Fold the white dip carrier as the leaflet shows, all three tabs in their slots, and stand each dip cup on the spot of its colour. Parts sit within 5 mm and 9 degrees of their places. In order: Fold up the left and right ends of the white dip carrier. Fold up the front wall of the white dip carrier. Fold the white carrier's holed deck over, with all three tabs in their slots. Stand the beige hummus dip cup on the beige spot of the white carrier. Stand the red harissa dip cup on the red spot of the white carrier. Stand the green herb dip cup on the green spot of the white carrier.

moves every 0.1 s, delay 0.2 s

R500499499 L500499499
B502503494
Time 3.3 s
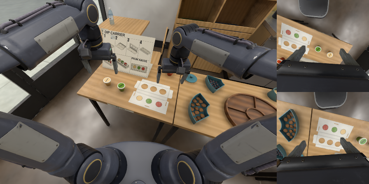C553 R539603344500600500400500503110e574534275 L459586344500600500400500503110e427533272

B509511480
B517521462
B523528448
B525531443
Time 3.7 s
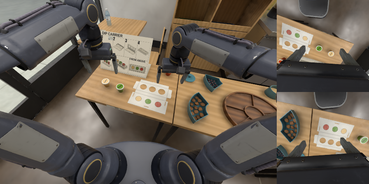C553 R539603345500600500400500503110e574534276 L459586344500600500400500503110e427533271

B524530445
B519523457
B511513475
hold
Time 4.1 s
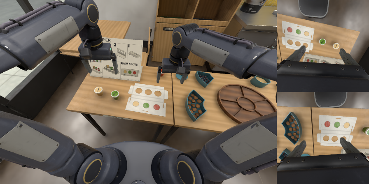C553 R539603344500600500400500503110e575534275 L459586344500600500400500503110e428533270

hold
hold
hold
hold
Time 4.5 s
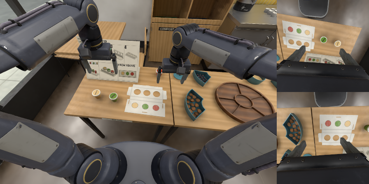C553 R539603344500600500400500503110e574534275 L459586343500600500400500503110e427533272

hold
hold
R503506504500501499460 L503509505500501502460
R505514509500501497460 L507519512500502503460
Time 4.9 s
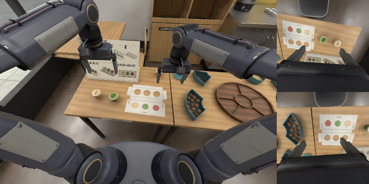C553 R539603344500600500400500503110e574534275 L459586344500600500400500503110e427533272

R507522513500502496460 L512529517500502503460
R508526515500502496500 L514534520501501504460
R509529517500502497500 L515538522501501504460
R510531519500502497460 L516541524501502503460
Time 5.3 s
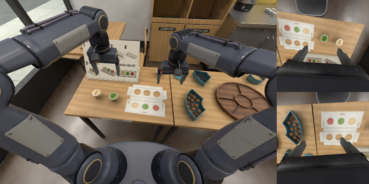C553 R541609348504600499400504505110e573535279 L462593348497600500400497505093e429533278

R510532520500502496460 L516543524501502503460
R510533520500501496460 L516543524501502504460
R510532520500501496460 L516543525501502504460
R511531519500502496460 L516542525501502503469
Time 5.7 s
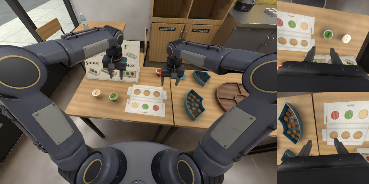C553 R545622356509600498401509508070e571539289 L468611359491600500401491507046e436537291

R510532517501502496460 L516542525501502503500
R508534514501502497466 L515542525501502504500
R508535510500502497500 L513544522501502504500
R508536507500502496500 L509547518501502503500
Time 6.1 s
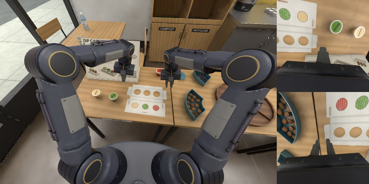C553 R550638365515599498402515510013e568544300 L476632371485599501402485510000e445544306

R508534503 L501545511501501502500
R507530500500501498500 L495540505501501502500
R506523498 L494532501
R503518498 L495525500
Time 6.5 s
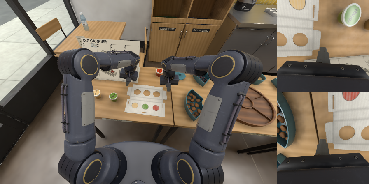C553 R553653368519598497403519513000e565551309 L478652378480598502403480512000e454554317

R502512499 L496516501
R502509499 L497511500
R502506499 L498506500
R501504499 L499504499
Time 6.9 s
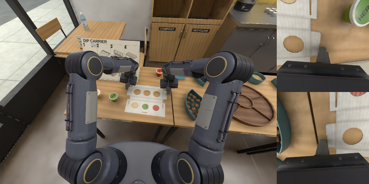C553 R555660368520598497403520513000e565554312 L477661379479598502403479513000e455559321

hold
hold
R497501500 L501502499
R494501500 L503502498
R492501500 L504502498
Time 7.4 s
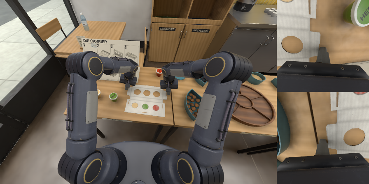C553 R555662368520598497403520513000e565555313 L476662379480598503403479513000e455560322

R492501500 L506502498
R493502500 L507502498
R494502500 L508502497
R494500500 L506501498
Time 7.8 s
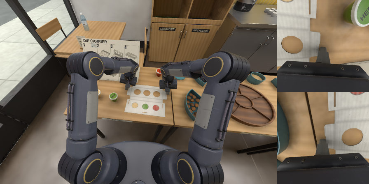C553 R554662368520598497403521514000e564555314 L476662379479598503403478512000e456560322

R494499500 L505499498
R495497500 L505497498
R495495500 L505495498
R494494500 L505493498
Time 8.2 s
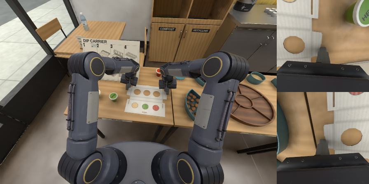C553 R553662368521598497403521513000e563555314 L477662379478598503403478513000e456560322

R494493500501500501500 L505493497
R494495500
L506498498
hold
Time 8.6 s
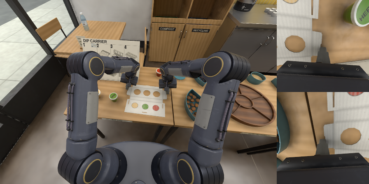C553 R553661368521598496403521513000e563554313 L478661379478598503403478513000e456559321

hold
hold
R494496500 L506496498
R493493501 L508493498
R491492501 L510492498
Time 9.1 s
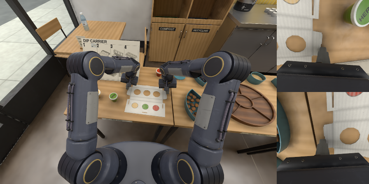C553 R553660368521598497403521513000e563554313 L478660378478598503403478513000e456559321

R490493501 L511493498
R487496501 L513496498
R484500501 L515500497
R482505501 L516505497
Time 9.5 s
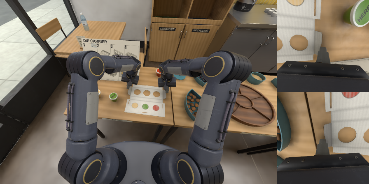C553 R551658369521598497403521513000e563553312 L480658378478598503403478513000e457558321

R482510501 L515510497
R488507502 L511509498
R490505501 L509506497
R493506500 L506506498
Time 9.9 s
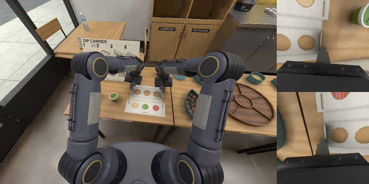C553 R545659369520598497403521513000e559554314 L486659377479598502403479513000e460559321

R496506500 L503506499
Re502505504
hold
hold
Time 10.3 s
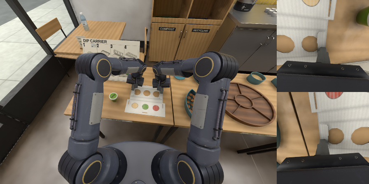C553 R542661370520598497403520513000e558556315 L488661377479598503403479513000e462561322

hold
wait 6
R500497499 L499497500
R502493499 L498492500
R506488498 L493488500
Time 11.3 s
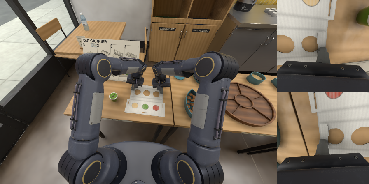C553 R542661370520598497403521513000e558556316 L488661377479598503403479513000e462561322

R511486497 L488486500
R517486496 L483486501
R519488495 L480487502
R513493496 L486492501
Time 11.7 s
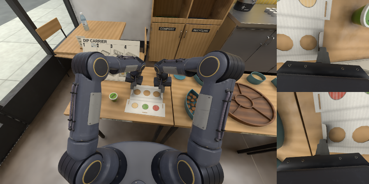C553 R545657369520598497403520513000e560554313 L486657377480598503403479513000e460558320

hold
hold
R500499500
hold
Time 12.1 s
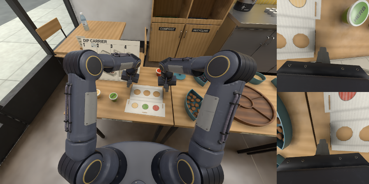C553 R550654368520598497403520513000e564552310 L480654378480598503403479513000e456556319

hold
R499499499 L500499499
L500499498
hold
R500499498
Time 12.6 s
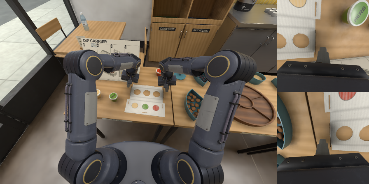C553 R550654368520598497403520513000e564552310 L480654378479598503403479513000e456556319

hold
R500499499
R500499502500496500500 L500499498501504499540
R500499506499489500500 L501498496501511497540
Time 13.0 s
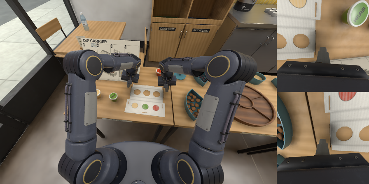C553 R550654368520598497403520513000e564551310 L480654378479598503403479513000e456556319

R501498509499484501500 L503496493501516495540
R501497512499483501500 L505496490501518494540
R501496515500482501500 L507496489501518494540e481493494
R498496515500482501500 L509498489501517494540
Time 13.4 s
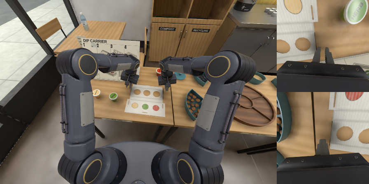C553 R550653371519598499402519496000e565552311 L481653376485599507406484529021e453554317

R497496515499483502500 L510498489501517494540
R495497515499483502500 L512498489502518494540
R492498514499483501500 L512498490502518494529
R489498513500482501500 L512499490501517494500
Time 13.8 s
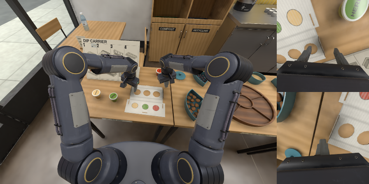C553 R549652378517599503406517471000e566555313 L485652372497599511415491553078e446551314

R487498511500482501500 L512498491501517494500
R486499509500483501500 L514498491501517494500
R485500508499483501500 L514499492501518494500
R485501507499483501500 L514501492501518494500
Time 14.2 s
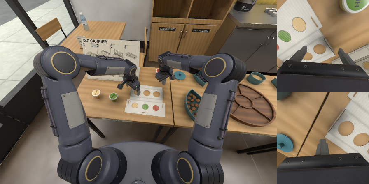C553 R545652384514599506417515447000e566558316 L491652368508599513431496573100e441550313

R486502506499483501500 L513503492501517494500
R485503505500483502500 L513503492501517494500
R484505504500482502500 L513504492501518494500
R485506503499482501500 L513505492501518494500
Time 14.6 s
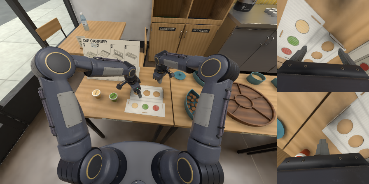C553 R538652387511599508433513427000e565561319 L497653365520597510453500588100e436552314

R485507503499483501500 L512507492501517494500
R486508503500483501500 L511508493501517494500
R487507502500483501500 L510508494501517494500
R489508501499482502500e504513507 L509507495501517494500
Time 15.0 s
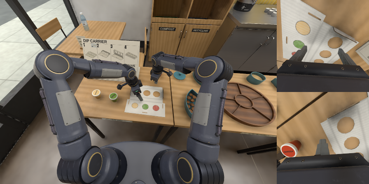C553 R533655388507599508451511413000e564565321 L502655362529595506475502597100e432557317

R491506501499483502500e506512506 L507505496502517494500
R495505500499483501500 L505504497502518494500
R497505500500487501500 L503505498501514495500
R499509499500493501500 L502509499
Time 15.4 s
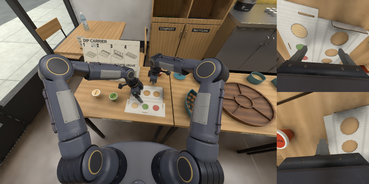C553 R527659389502600509478509403000e565569324 L506658360539592498504500600100e427564322

R500510498 L501512499
R500507498 L501513499
R499504497 L501512499
R499503495 L501513499
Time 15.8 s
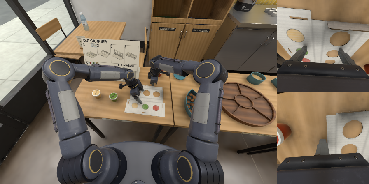C553 R527662389501600508487508401000e567571325 L506661360542591495513500599100e425570325

R499503493
R499503492
R499503492
R500503494
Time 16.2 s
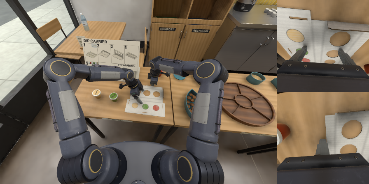C553 R527662389501600510487510401000e567571325 L507661360542590495513500599100e425570326

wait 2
R498502495
R497500495
R496499495
R496498496
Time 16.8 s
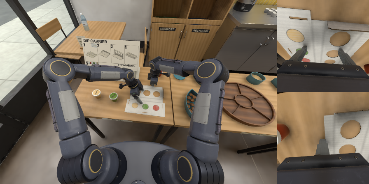C553 R527662388501600510487510401000e567570325 L507661360542590495513500599100e425570326

R496496496
R496495495
R496494493
R496493493
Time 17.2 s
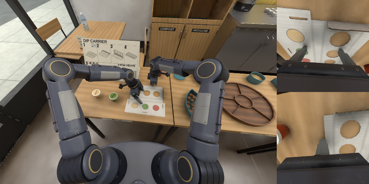C553 R527662388501600510487510401000e566570325 L506661360542591495513500599100e425570325

R496495493
hold
hold
R500499500
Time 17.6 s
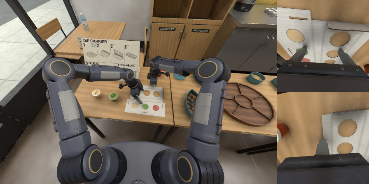C553 R526660387501600509487509401000e567568324 L507661360542590495513500599100e425570325

hold
R501500501
R501501503
R501503507
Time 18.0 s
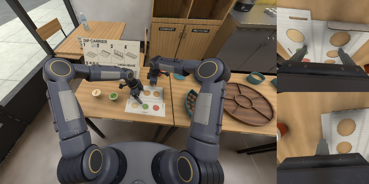C553 R526660387501600509487509401000e567568324 L507661361542590495513500599100e425570326

R501503509
R502504507
R501505502
R500505499
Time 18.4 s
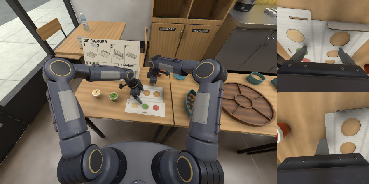C553 R526661390501600508487508401000e566570325 L507661361542590495513500599100e425570326

R500504498
R500503497
R500503494
R499503492
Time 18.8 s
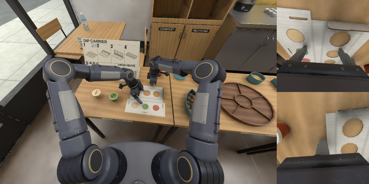C553 R526662390501600509487509401000e566571326 L507661361542590495513500599100e425570326

R499503492
R500503494
hold
hold
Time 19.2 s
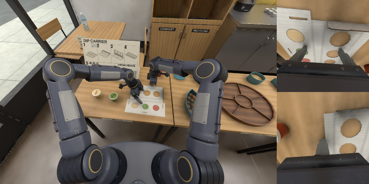C553 R526662389501600510487510401000e566570325 L507661360542590495513500599100e425570326

R500501495
R501499495
R501497494
R501496494
R501495493
R500494493
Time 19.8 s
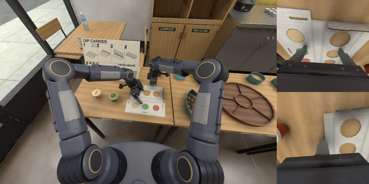C553 R526662388501600510487510401000e566569324 L507661360542590494513500599100e425570325

R500495494
hold
hold
hold
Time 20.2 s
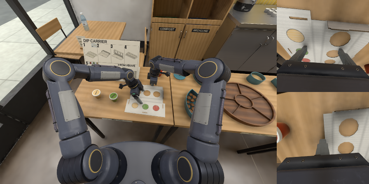C553 R526660387501600510487510401000e567568324 L507661360542590494514500599100e425570325

R499496492
R499493487
R498494483
R497498481
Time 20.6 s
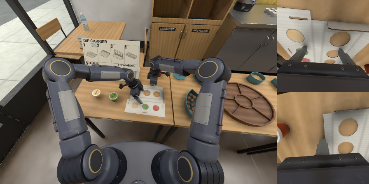C553 R526659387501599510487510401000e567567323 L507661360542590494514500599100e425570325

R497504480
R498508482 L500511500500499501460
R500506489 L499504499500499501460
R500508493 L496496495500499500460
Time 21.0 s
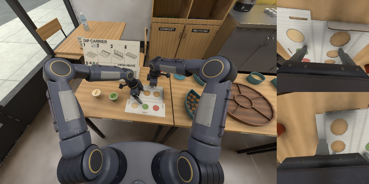C553 R525658382501600509487509401000e568564321 L507661360542590494514500599100e425570326

R500508496 L484491480500499497500
R499506496 L471487465499499495462
R499504497 L460492461499500494500
R500502498 L458498466499500493500
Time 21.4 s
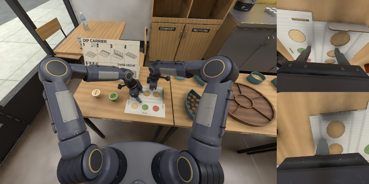C553 R525661377501600508487508401000e568563319 L505660358543590494513500599076e421568322

R500497501 L459504471499500494500e455506470
R501492503 L462508475499500495500e462509473
R501489508 L477510484
R502490512 L491510493
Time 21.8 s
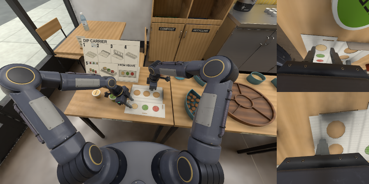C553 R525661377501600509487509401000e568563320 L487658342552585494512499599045e403565308

R503496514 L499510498
R503502514 L500511499
R501508508 L500512499
R500511501
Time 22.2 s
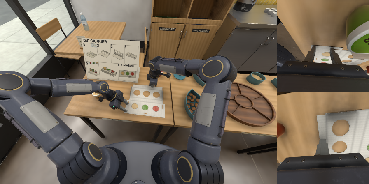C553 R525658381501600509487509401000e567565321 L480661338554584494512500599045e397567304

R500511498
R501509498
hold
hold
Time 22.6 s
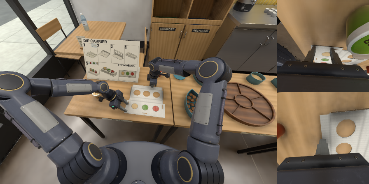C553 R525661385501600509487509401000e566567323 L480661338555583493512500599045e396568304

R500498498 L500503500
R500493499 L502495502500500502540
R500491504 L514489511501500504540
R501492508 L527486521502500506540
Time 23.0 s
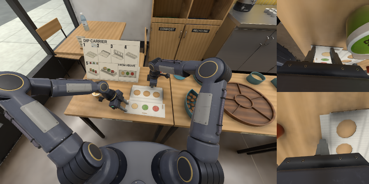C553 R525662384500600509487509401000e566567323 L480661338555583493512500599045e396568304

R502497509 L537491527501500507540
R502501508 L541497530501500507540
R501505504 L539502528501500506531
R500507501 L532504524501500505500
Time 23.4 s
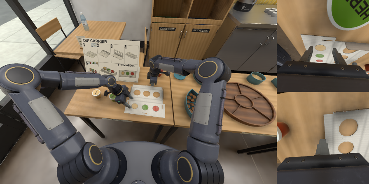C553 R526659386501600508487508401000e566568323 L488657344550587494512500599062e407564311

R500507499 L522506517
R500507498e502506504 L513508510501499501500
R499504496 L505509504
R499503495 L501510501
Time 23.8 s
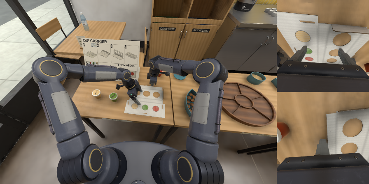C553 R526662388501600508487508401000e565570324 L503658356542591494513501599100e422567322

R498503493 L499511499
R498503492 L499513499
R498503492 L499514499
R499503493
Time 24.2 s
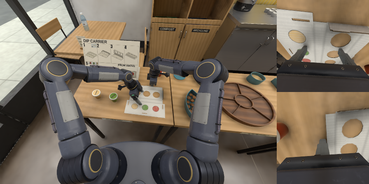C553 R526663388501600509487509401000e566570325 L505662358542590495512500599100e424569324

R498503492
R498503491
R498503491
hold
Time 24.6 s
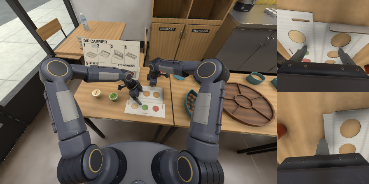C553 R526663387501599510487510401000e567569324 L505662358543590495512500599100e423569324

hold
R499502493496500500500
R500501493495500500500
R500500493493500501500
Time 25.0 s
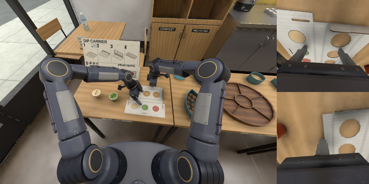C553 R525662386501599511487511401000e567569324 L505661358543590495512500599100e423569324

R500500493490500501500
R500499493486500502500
R499499492484500502500
R499498492485500502500
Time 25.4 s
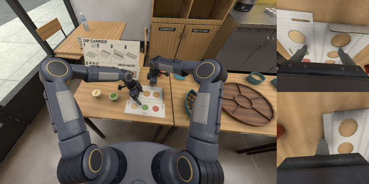C553 R526662386500600501487501401000e566571325 L505661358543590495512500599100e423569324

R499498492487499501500
R500499493491499501500
hold
R500501495
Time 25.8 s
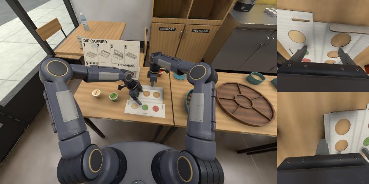C553 R525660385497598483488483402000e564578329 L505661358543590495512500599100e423569324

hold
hold
hold
R500500494503500499500
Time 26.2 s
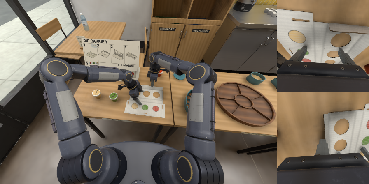C553 R525660385497598482487482403000e564579330 L505661358543590495512500599100e423569324

R499498491507500498500
R499496487511500498500
R499497485513500498500
R499501483513500498500
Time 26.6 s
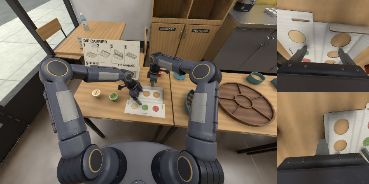C553 R525659383498600490487490401000e565575328 L505661358543590495512500599100e423569324

R499505483510500498500 L499512499500500501460
R499508486505500499500 L499505498500500501460
R499511489 L497496495500500501460
R500511493 L486490481500500498500
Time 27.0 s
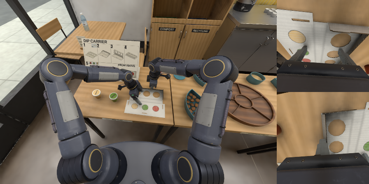C553 R524659378500600509487509401000e568564321 L505661359543590495512500599100e423569325

R501509495 L474486467500501495500
R501501498 L465491463499501493460
R501494501 L460497465498500493500
R501490507 L460503469499500494500
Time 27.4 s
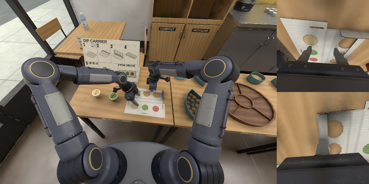C553 R524661376500600509487508401000e568563319 L498658349546589495513499599063e417565318

R501491511 L464507474499500495500e463508473
R502497514 L477510483499500497500
R502502515 L490512493
R502508509 L499511498
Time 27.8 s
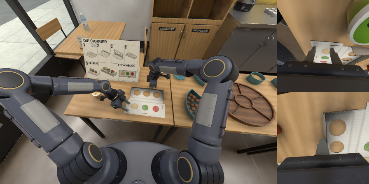C553 R525658379501600508487508401000e568563320 L483659338553585494512500599045e399565304

R502512501 L500509499
R501511498 L500510499
R500508499
R499504499
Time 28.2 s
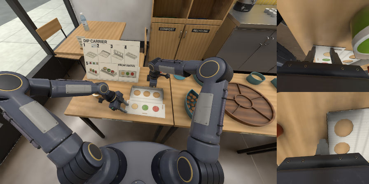C553 R525662383501600508487508401000e567566323 L480661336554584493512500599045e396567303

hold
hold
R500502497
R500501494
R500501491500500500500
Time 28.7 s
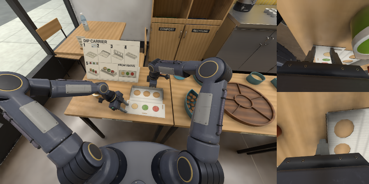C553 R525663383501600508487508401000e566567323 L480661337555584493512500599045e396567304

R500501490
R500500492 L500510499500500501500
R500498495
R499495496
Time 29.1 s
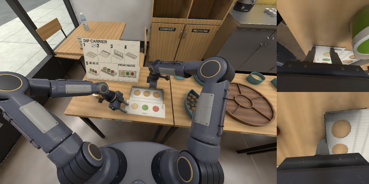C553 R525662380501600509487509401000e567565322 L480661337555583493513500599045e396567303

R499492497
R499489496e504498497
R499487495
R499485493
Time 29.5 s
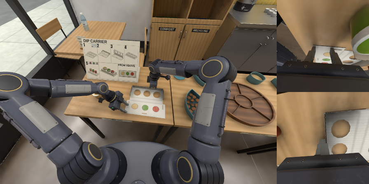C553 R525661380501600509487509401000e567564321 L480661336555583493513500599045e396568303

R498483492
R498480489
R497480486
R497480483
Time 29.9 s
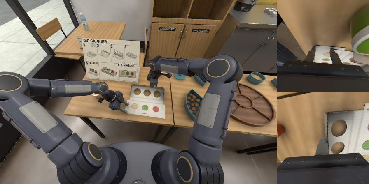C553 R525655378501600509486509401000e569561318 L480661336555583493514500599045e396568303

R496481480
R496483478
R496486476
R496492476
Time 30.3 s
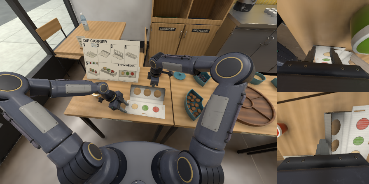C553 R525646373501600510486510401000e570555313 L480661336555583492514500599045e396568303

R496497476
R496501474
R496503472
R496501471
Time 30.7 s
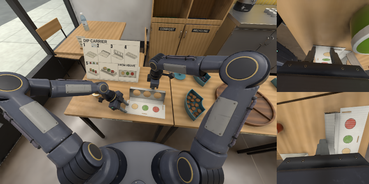C553 R524642365501600509486509401000e571550307 L480661337555583492514500599045e396568304

R495499471
R495501471
R495503472 L499509500
R496506474 L499503499
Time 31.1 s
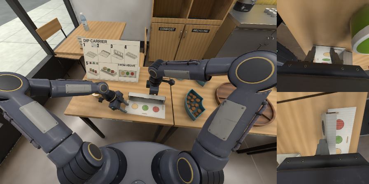C553 R522642352501600509487509401000e572546302 L480661337555583492514500599045e396568304

R497510476 L496496499
R498512480 L488491500500499501500
R499513483 L481488501
R499512486 L482491502
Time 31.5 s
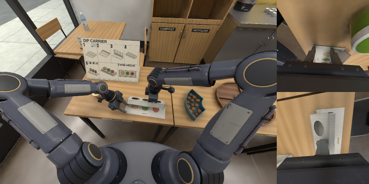C553 R520645341501600509487509401000e572543297 L479660336554584493513500599045e396567302

R499512488 L487494502
R500511490 L494497501
R500510492
R500511492
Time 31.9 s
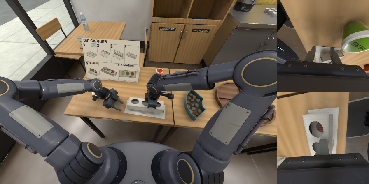C553 R519650336501600509487509401000e571543297 L472656337554584493513500599045e393565296

R500512493
R500514493
R500516493
R500517494
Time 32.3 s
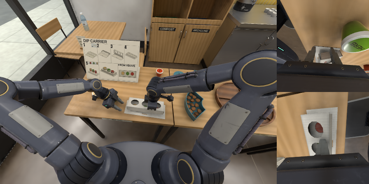C553 R519651334501600510487510401000e570543297 L472656337554584493513500599045e393565296

R500509499
hold
hold
hold
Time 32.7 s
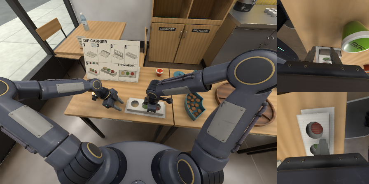C553 R519655333501600509487509401000e569544299 L472656337554584493513500599045e393565296

hold
L500494499
L500487500500500501533
L499482501500499502500
L498479501500498503500
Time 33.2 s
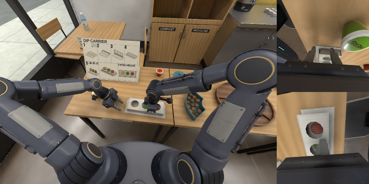C553 R519655333501600508487508401000e569544300 L472655337554584493513500599045e393565296

L493478503500497505500
L488480506500496507500
L482485508500496507500
L479489510500496507500
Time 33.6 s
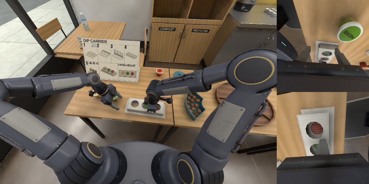C553 R519655333501600508487509401000e569544300 L470646339549587495509501600078e396558291

L476494511500496508500
L477498512500497508500
L476500511499496507500
L476501511499496507500
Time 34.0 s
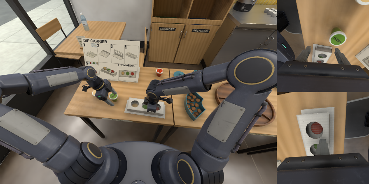C553 R519655333501600508487508401000e569544300 L462642343540591497504501600078e399553287

L476501511500496507500
L476501512500496508500
L475501512500496508500
L476501512500496508500
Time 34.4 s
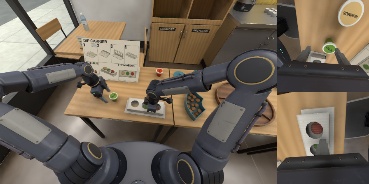C553 R519655333501600508487508401000e569544300 L450643349530595498497503600078e400552287

L476500511500496507500
L475499512500496508500
L475499512500496508500
L477499511500496508500
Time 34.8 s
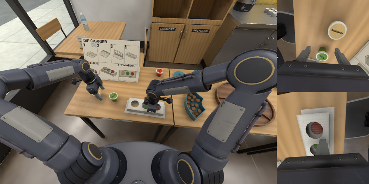C553 R519655333501600508487508401000e569544300 L439643354519598499491502600078e401552289

L479500509500496507500
L482501507500496507500
L487500506500496508500
L492499504501496508500
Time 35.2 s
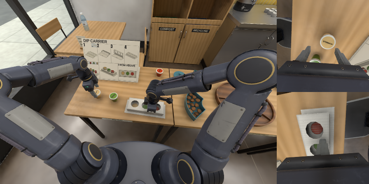C553 R519655333501600508487508401000e569544300 L430643358509600500485502599078e402552291

R501503500 L496499501
R501501500
R501499500
R501498500
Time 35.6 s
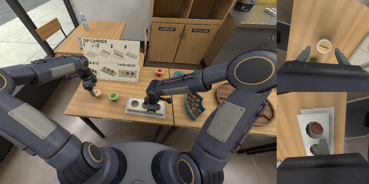C553 R519655333501600508487508401000e569544299 L426643360500600501480499598078e404552292

R500497500
R500497500
R500496500
R501495499
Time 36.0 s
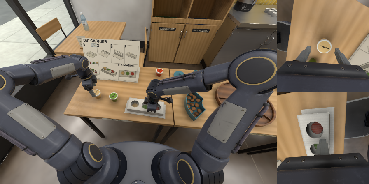C553 R519654333501600508487508401000e569544299 L426643360500600501480499598078e404552292

R501496499
hold
hold
hold
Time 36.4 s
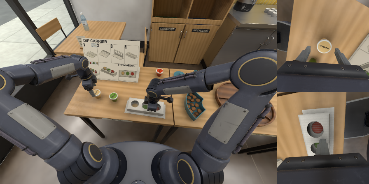C553 R519653333501600508487508401000e569543298 L426643360500600501480499598078e404552292

hold
R501500499
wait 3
L501506501e496507507
L501513503
L501517503
L501516501
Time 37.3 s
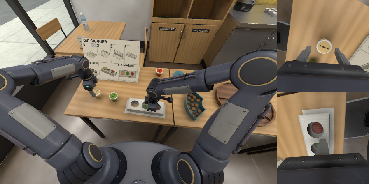C553 R519653333501600508487509401000e569543298 L426644360500600501480499598078e403552293

R501500499 L500513500
L500510499
L501506499
L501503499
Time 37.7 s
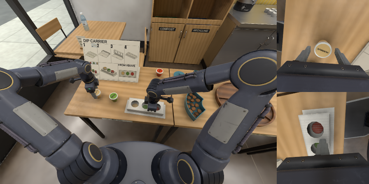C553 R519653333501600508487508401000e569543298 L426651361500600501480499598078e402556296

hold
L500500499
L500499499500500500476
L501500499
hold
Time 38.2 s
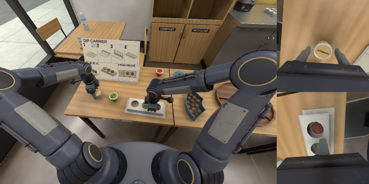C553 R519653333501600508487508401000e569543298 L426653361500600501480499598078e401557297

hold
hold
hold
hold
hold
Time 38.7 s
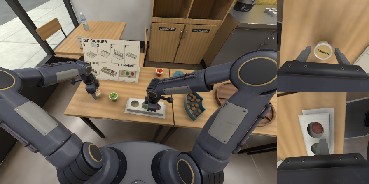C553 R519653333501600508487508401000e569543298 L426654361500600500480500598078e401557297

hold
L500499500500500500496
hold
hold
hold
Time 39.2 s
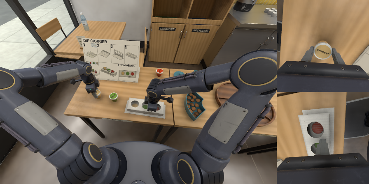C553 R519653333501600508487508401000e569543298 L426654361500600500480500598056e401557297

R501488499 L501488499
R502477502e510496489 L501476499
R506474514501503502500 L504465499
R511480528501507503540 L510464497
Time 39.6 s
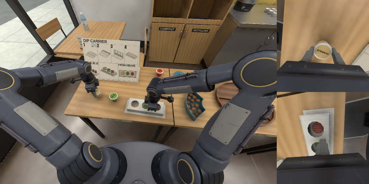C553 R519650333501600508487509401000e570543297 L426650361500600500480500598056e402556296

R514488540500510504540 L524469494
R515495547500511504540 L537477489
R514499549501510504540 L543488487
R514499548502510504540 L545496486
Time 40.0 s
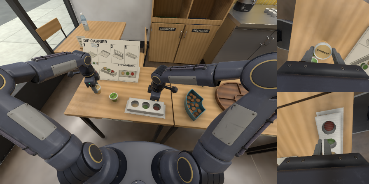C553 R524643347497600509475508403013e575543295 L433637360500600501480499598056e405550292

R514500547502511505540 L546498487e510500511
R516501549502511505529 L548498486
R516501548501511504500 L545498485
R515500548501511504500 L545498484
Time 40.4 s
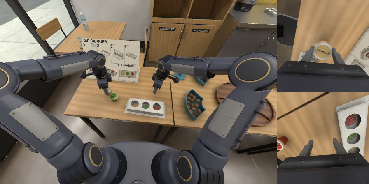C553 R530643368492599511460507409071e576549303 L453635354500600501480499598056e410548293

R514500547502510504500 L545499484
R514500547502510504500 L545501485
R514500547502511504500 L545501485
R514500547501511504500 L544502485
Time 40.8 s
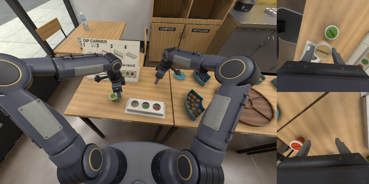C553 R536643389488598514446505416078e576558313 L472635348500600501480499598056e417547298

R512499542501510505500 L537508487
R509499535502510505500 L529514491e516510520
R507499526502511504500 L519516494
R505499517502510504500 L510513496
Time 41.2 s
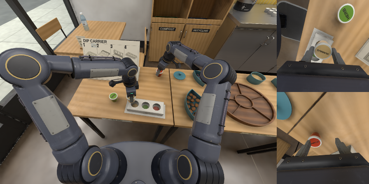C553 R541644406484597516435502424078e572570323 L488637343500600500480500598056e426548305

R503498508501507502500 L503507498500500500500
hold
hold
hold
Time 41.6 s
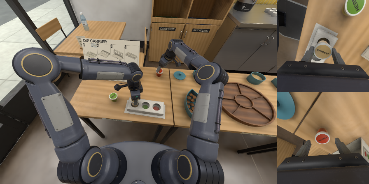C553 R543644415481596520425499434078e571576326 L494643341500600500480500598056e429551310

L500499499
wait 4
R499505501 L500506500
R498512504 L500513501
R497517505 L500519501
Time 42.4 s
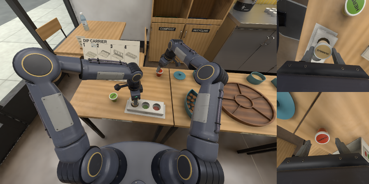C553 R543644415482596520425500434078e570576327 L494643342500600500480500598056e429551311

R497517505 L500521500
R497514503 L499516499
R498510502 L500510499
R498505500 L500505499
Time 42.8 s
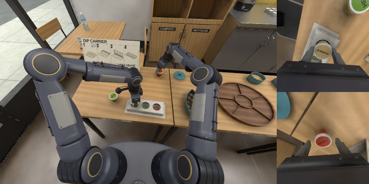C553 R542650417482596520425499434078e569580329 L494650342500600500480500598056e431554314

R499502500 L500503499
R499500499
hold
hold
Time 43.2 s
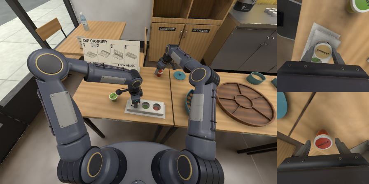C553 R542653418482596520425499434078e568582330 L494653342500600500480500598056e432555315

R500499499501500500475 L499502499500500500514
L499502499500500500512
hold
hold
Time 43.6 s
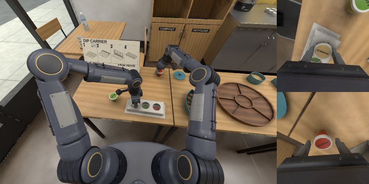C553 R541653418482596521425500434078e568582330 L494653342500600500480500598056e431555315

R500499499
hold
hold
hold
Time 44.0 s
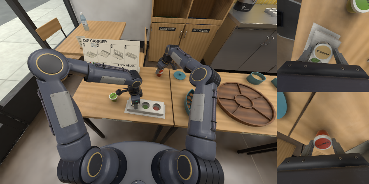C553 R541653418482596521425500434056e568582330 L493654342500600500480500598068e431555315

R500499499500500500496
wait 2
R500488498 L500487499
R499476495 L498473500
R497467486 L490463503
R496470475e513472483 L480464507500500500510
R494480463 L467474511
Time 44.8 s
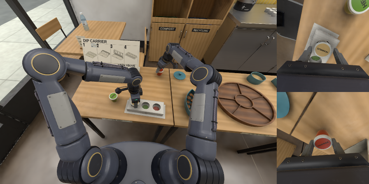C553 R541649417482596521425500434056e569579328 L493648342500600500480500598068e430553312

R493493454 L456488514e474498483
R492498450 L449496516e473501485
R491497450 L448500517
R492498450 L454505514
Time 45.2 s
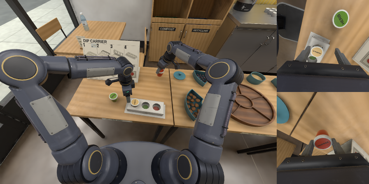C553 R539641403482596521424500434056e575565318 L480638347500600500480500598078e421549304

R492499450 L464508510
R493499449 L477510507
R492499448 L486510504
R492500449 L493506501
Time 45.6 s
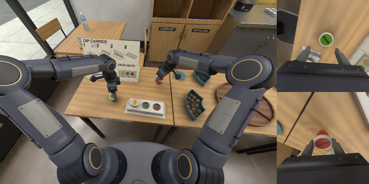C553 R536640382482596521424500435056e579552305 L461639353500600500481500598078e413550299

R492500450
R492500450 L500500499
R491500451
R492501457
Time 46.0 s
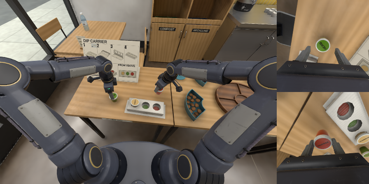C553 R533640363482596521424500435056e580543292 L457642354500600500480500598078e412551299

R493503462
R495505473
R498505483
R499503492
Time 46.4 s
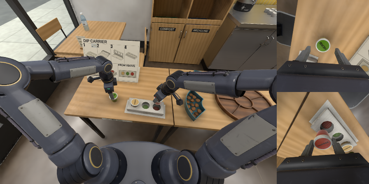C553 R529641341482596521425500434056e579538280 L457642354500600500480500598078e412551299

R500501497
hold
hold
R500499499
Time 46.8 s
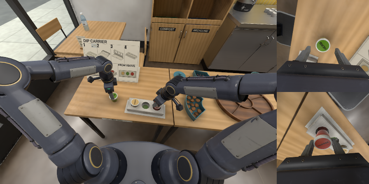C553 R528643337482596521425500434056e579537279 L457642354500600500480500598078e412551299

hold
R500502500 L500503499
R499509500 L500509499
R498515501 L500515500
R498518501 L500519500
R499516499 L500519499
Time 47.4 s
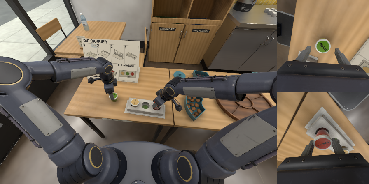C553 R528645337482596521425500434056e579538281 L457644354500600500480500598078e412551300

R500512498 L500514498
R501507499 L501508498
R501504499 L501505499
R500502499
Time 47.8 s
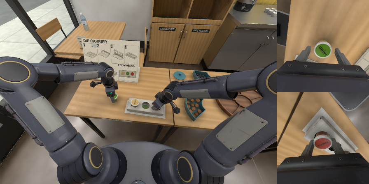C553 R528652337482596521425500434056e577539286 L457652354500600500480500598078e412554304

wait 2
R500500499500500500514 L500499499500500500475
R500500499500500500512
R500501499
hold
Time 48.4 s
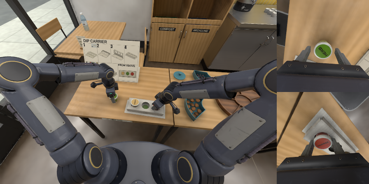C553 R528653338482596521425500434056e577540287 L457653354500600500480500598078e412554305

hold
hold
L500500499
hold
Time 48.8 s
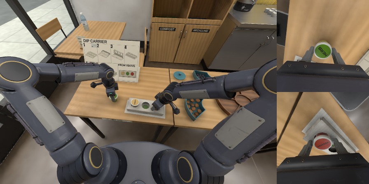C553 R528653338482596521425500434068e576540288 L457653354500600500480500598056e412554304

L500500499500500500496
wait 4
R502489497 L501487499
R505479495 L502474499
R510471492 L508463498
R516468491 L515460496e505490489
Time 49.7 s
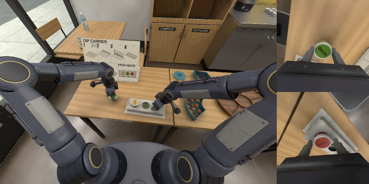C553 R529650337482596521425500434068e577539286 L457650354500600500480500598056e412554303

R526470491 L530468491
R535475490 L543481487
R541484490 L550493486
R543490490 L551499485
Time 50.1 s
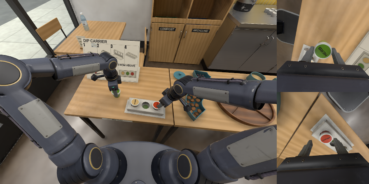C553 R537638334482596521425500434068e581535270 L466636352500600500480500598056e415549299

R538493491 L550500485
R531493493 L550500485
R523495495 L551500484e529506520
R515497496 L548502485
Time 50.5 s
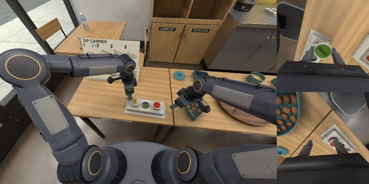C553 R554633330481596521425500434068e581533255 L488635346499600500480500598056e425549306

R507498497 L541508487
L532514490
L519515494
L509513496
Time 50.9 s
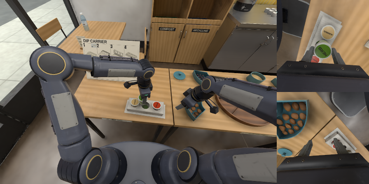C553 R560632329482596521425500434068e579533252 L506637341499600500480500598056e438552314

L503507498
L500502498
R500499499
hold
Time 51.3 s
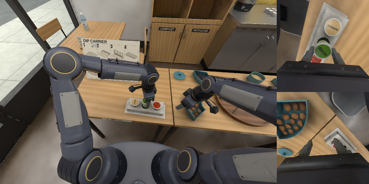C553 R560632329482596521425500434068e579533252 L512643339500600500480500598056e443554317

hold
hold
L499506500
L498513500
L498518500
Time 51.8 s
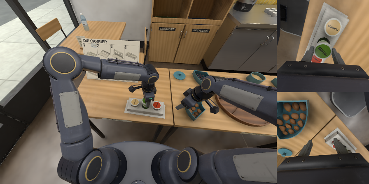C553 R560632329482596521425500434068e579533252 L512643339500600500480500598056e443554317

L499518500
L500515499
L500510499
L499507500
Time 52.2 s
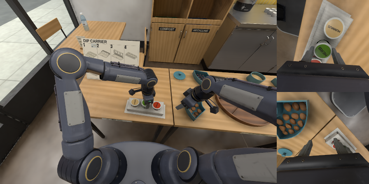C553 R560632329482596521425500434068e579533252 L511650340500600500480500598056e444556319

L498504500500500500514
L498502500500500500512
hold
L498503500
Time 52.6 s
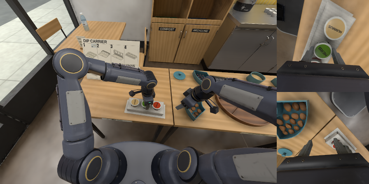C553 R560632329482596521425500434068e579533252 L511653340500600500480500598056e445558321

hold
hold
hold
hold
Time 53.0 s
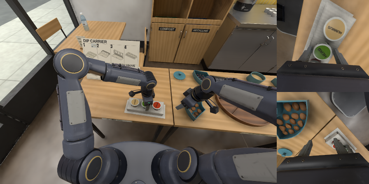C553 R560632329482596521425500434068e579533252 L511654340500600500480500598068e445558321

L500486499
L500472499e493492492
L498461498e489488487
L492456497e486484483
L478456497e476481477
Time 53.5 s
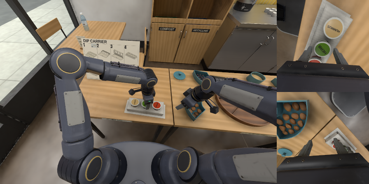C553 R560632329482596521425500434068e579533251 L511648340500600500481500598068e443556319

L464462497500500500500e468482472
L459473497
L464483497
L472490497
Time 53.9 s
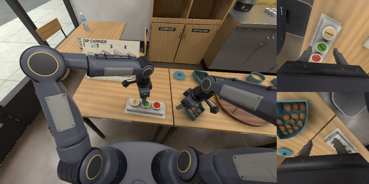C553 R560632329482596521425500434068e579533252 L502631339500600500481500598068e434548309

L481494497
L490497498
hold
hold
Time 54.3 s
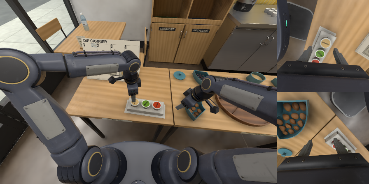C553 R560632329482596521425500434068e579533252 L490625338500600500481500598068e425544300

hold
hold
hold
hold
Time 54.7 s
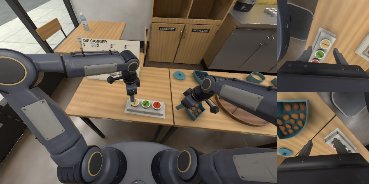C553 R560632329482596521425500434068e579533252 L490625338500600500481500598068e425544300

hold
hold
hold
hold
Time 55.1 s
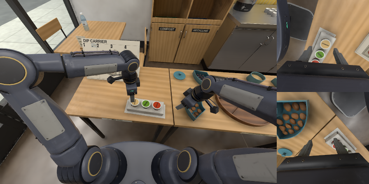C553 R560632329482596521425500434068e579533252 L490625338500600500481500598068e425544300

done
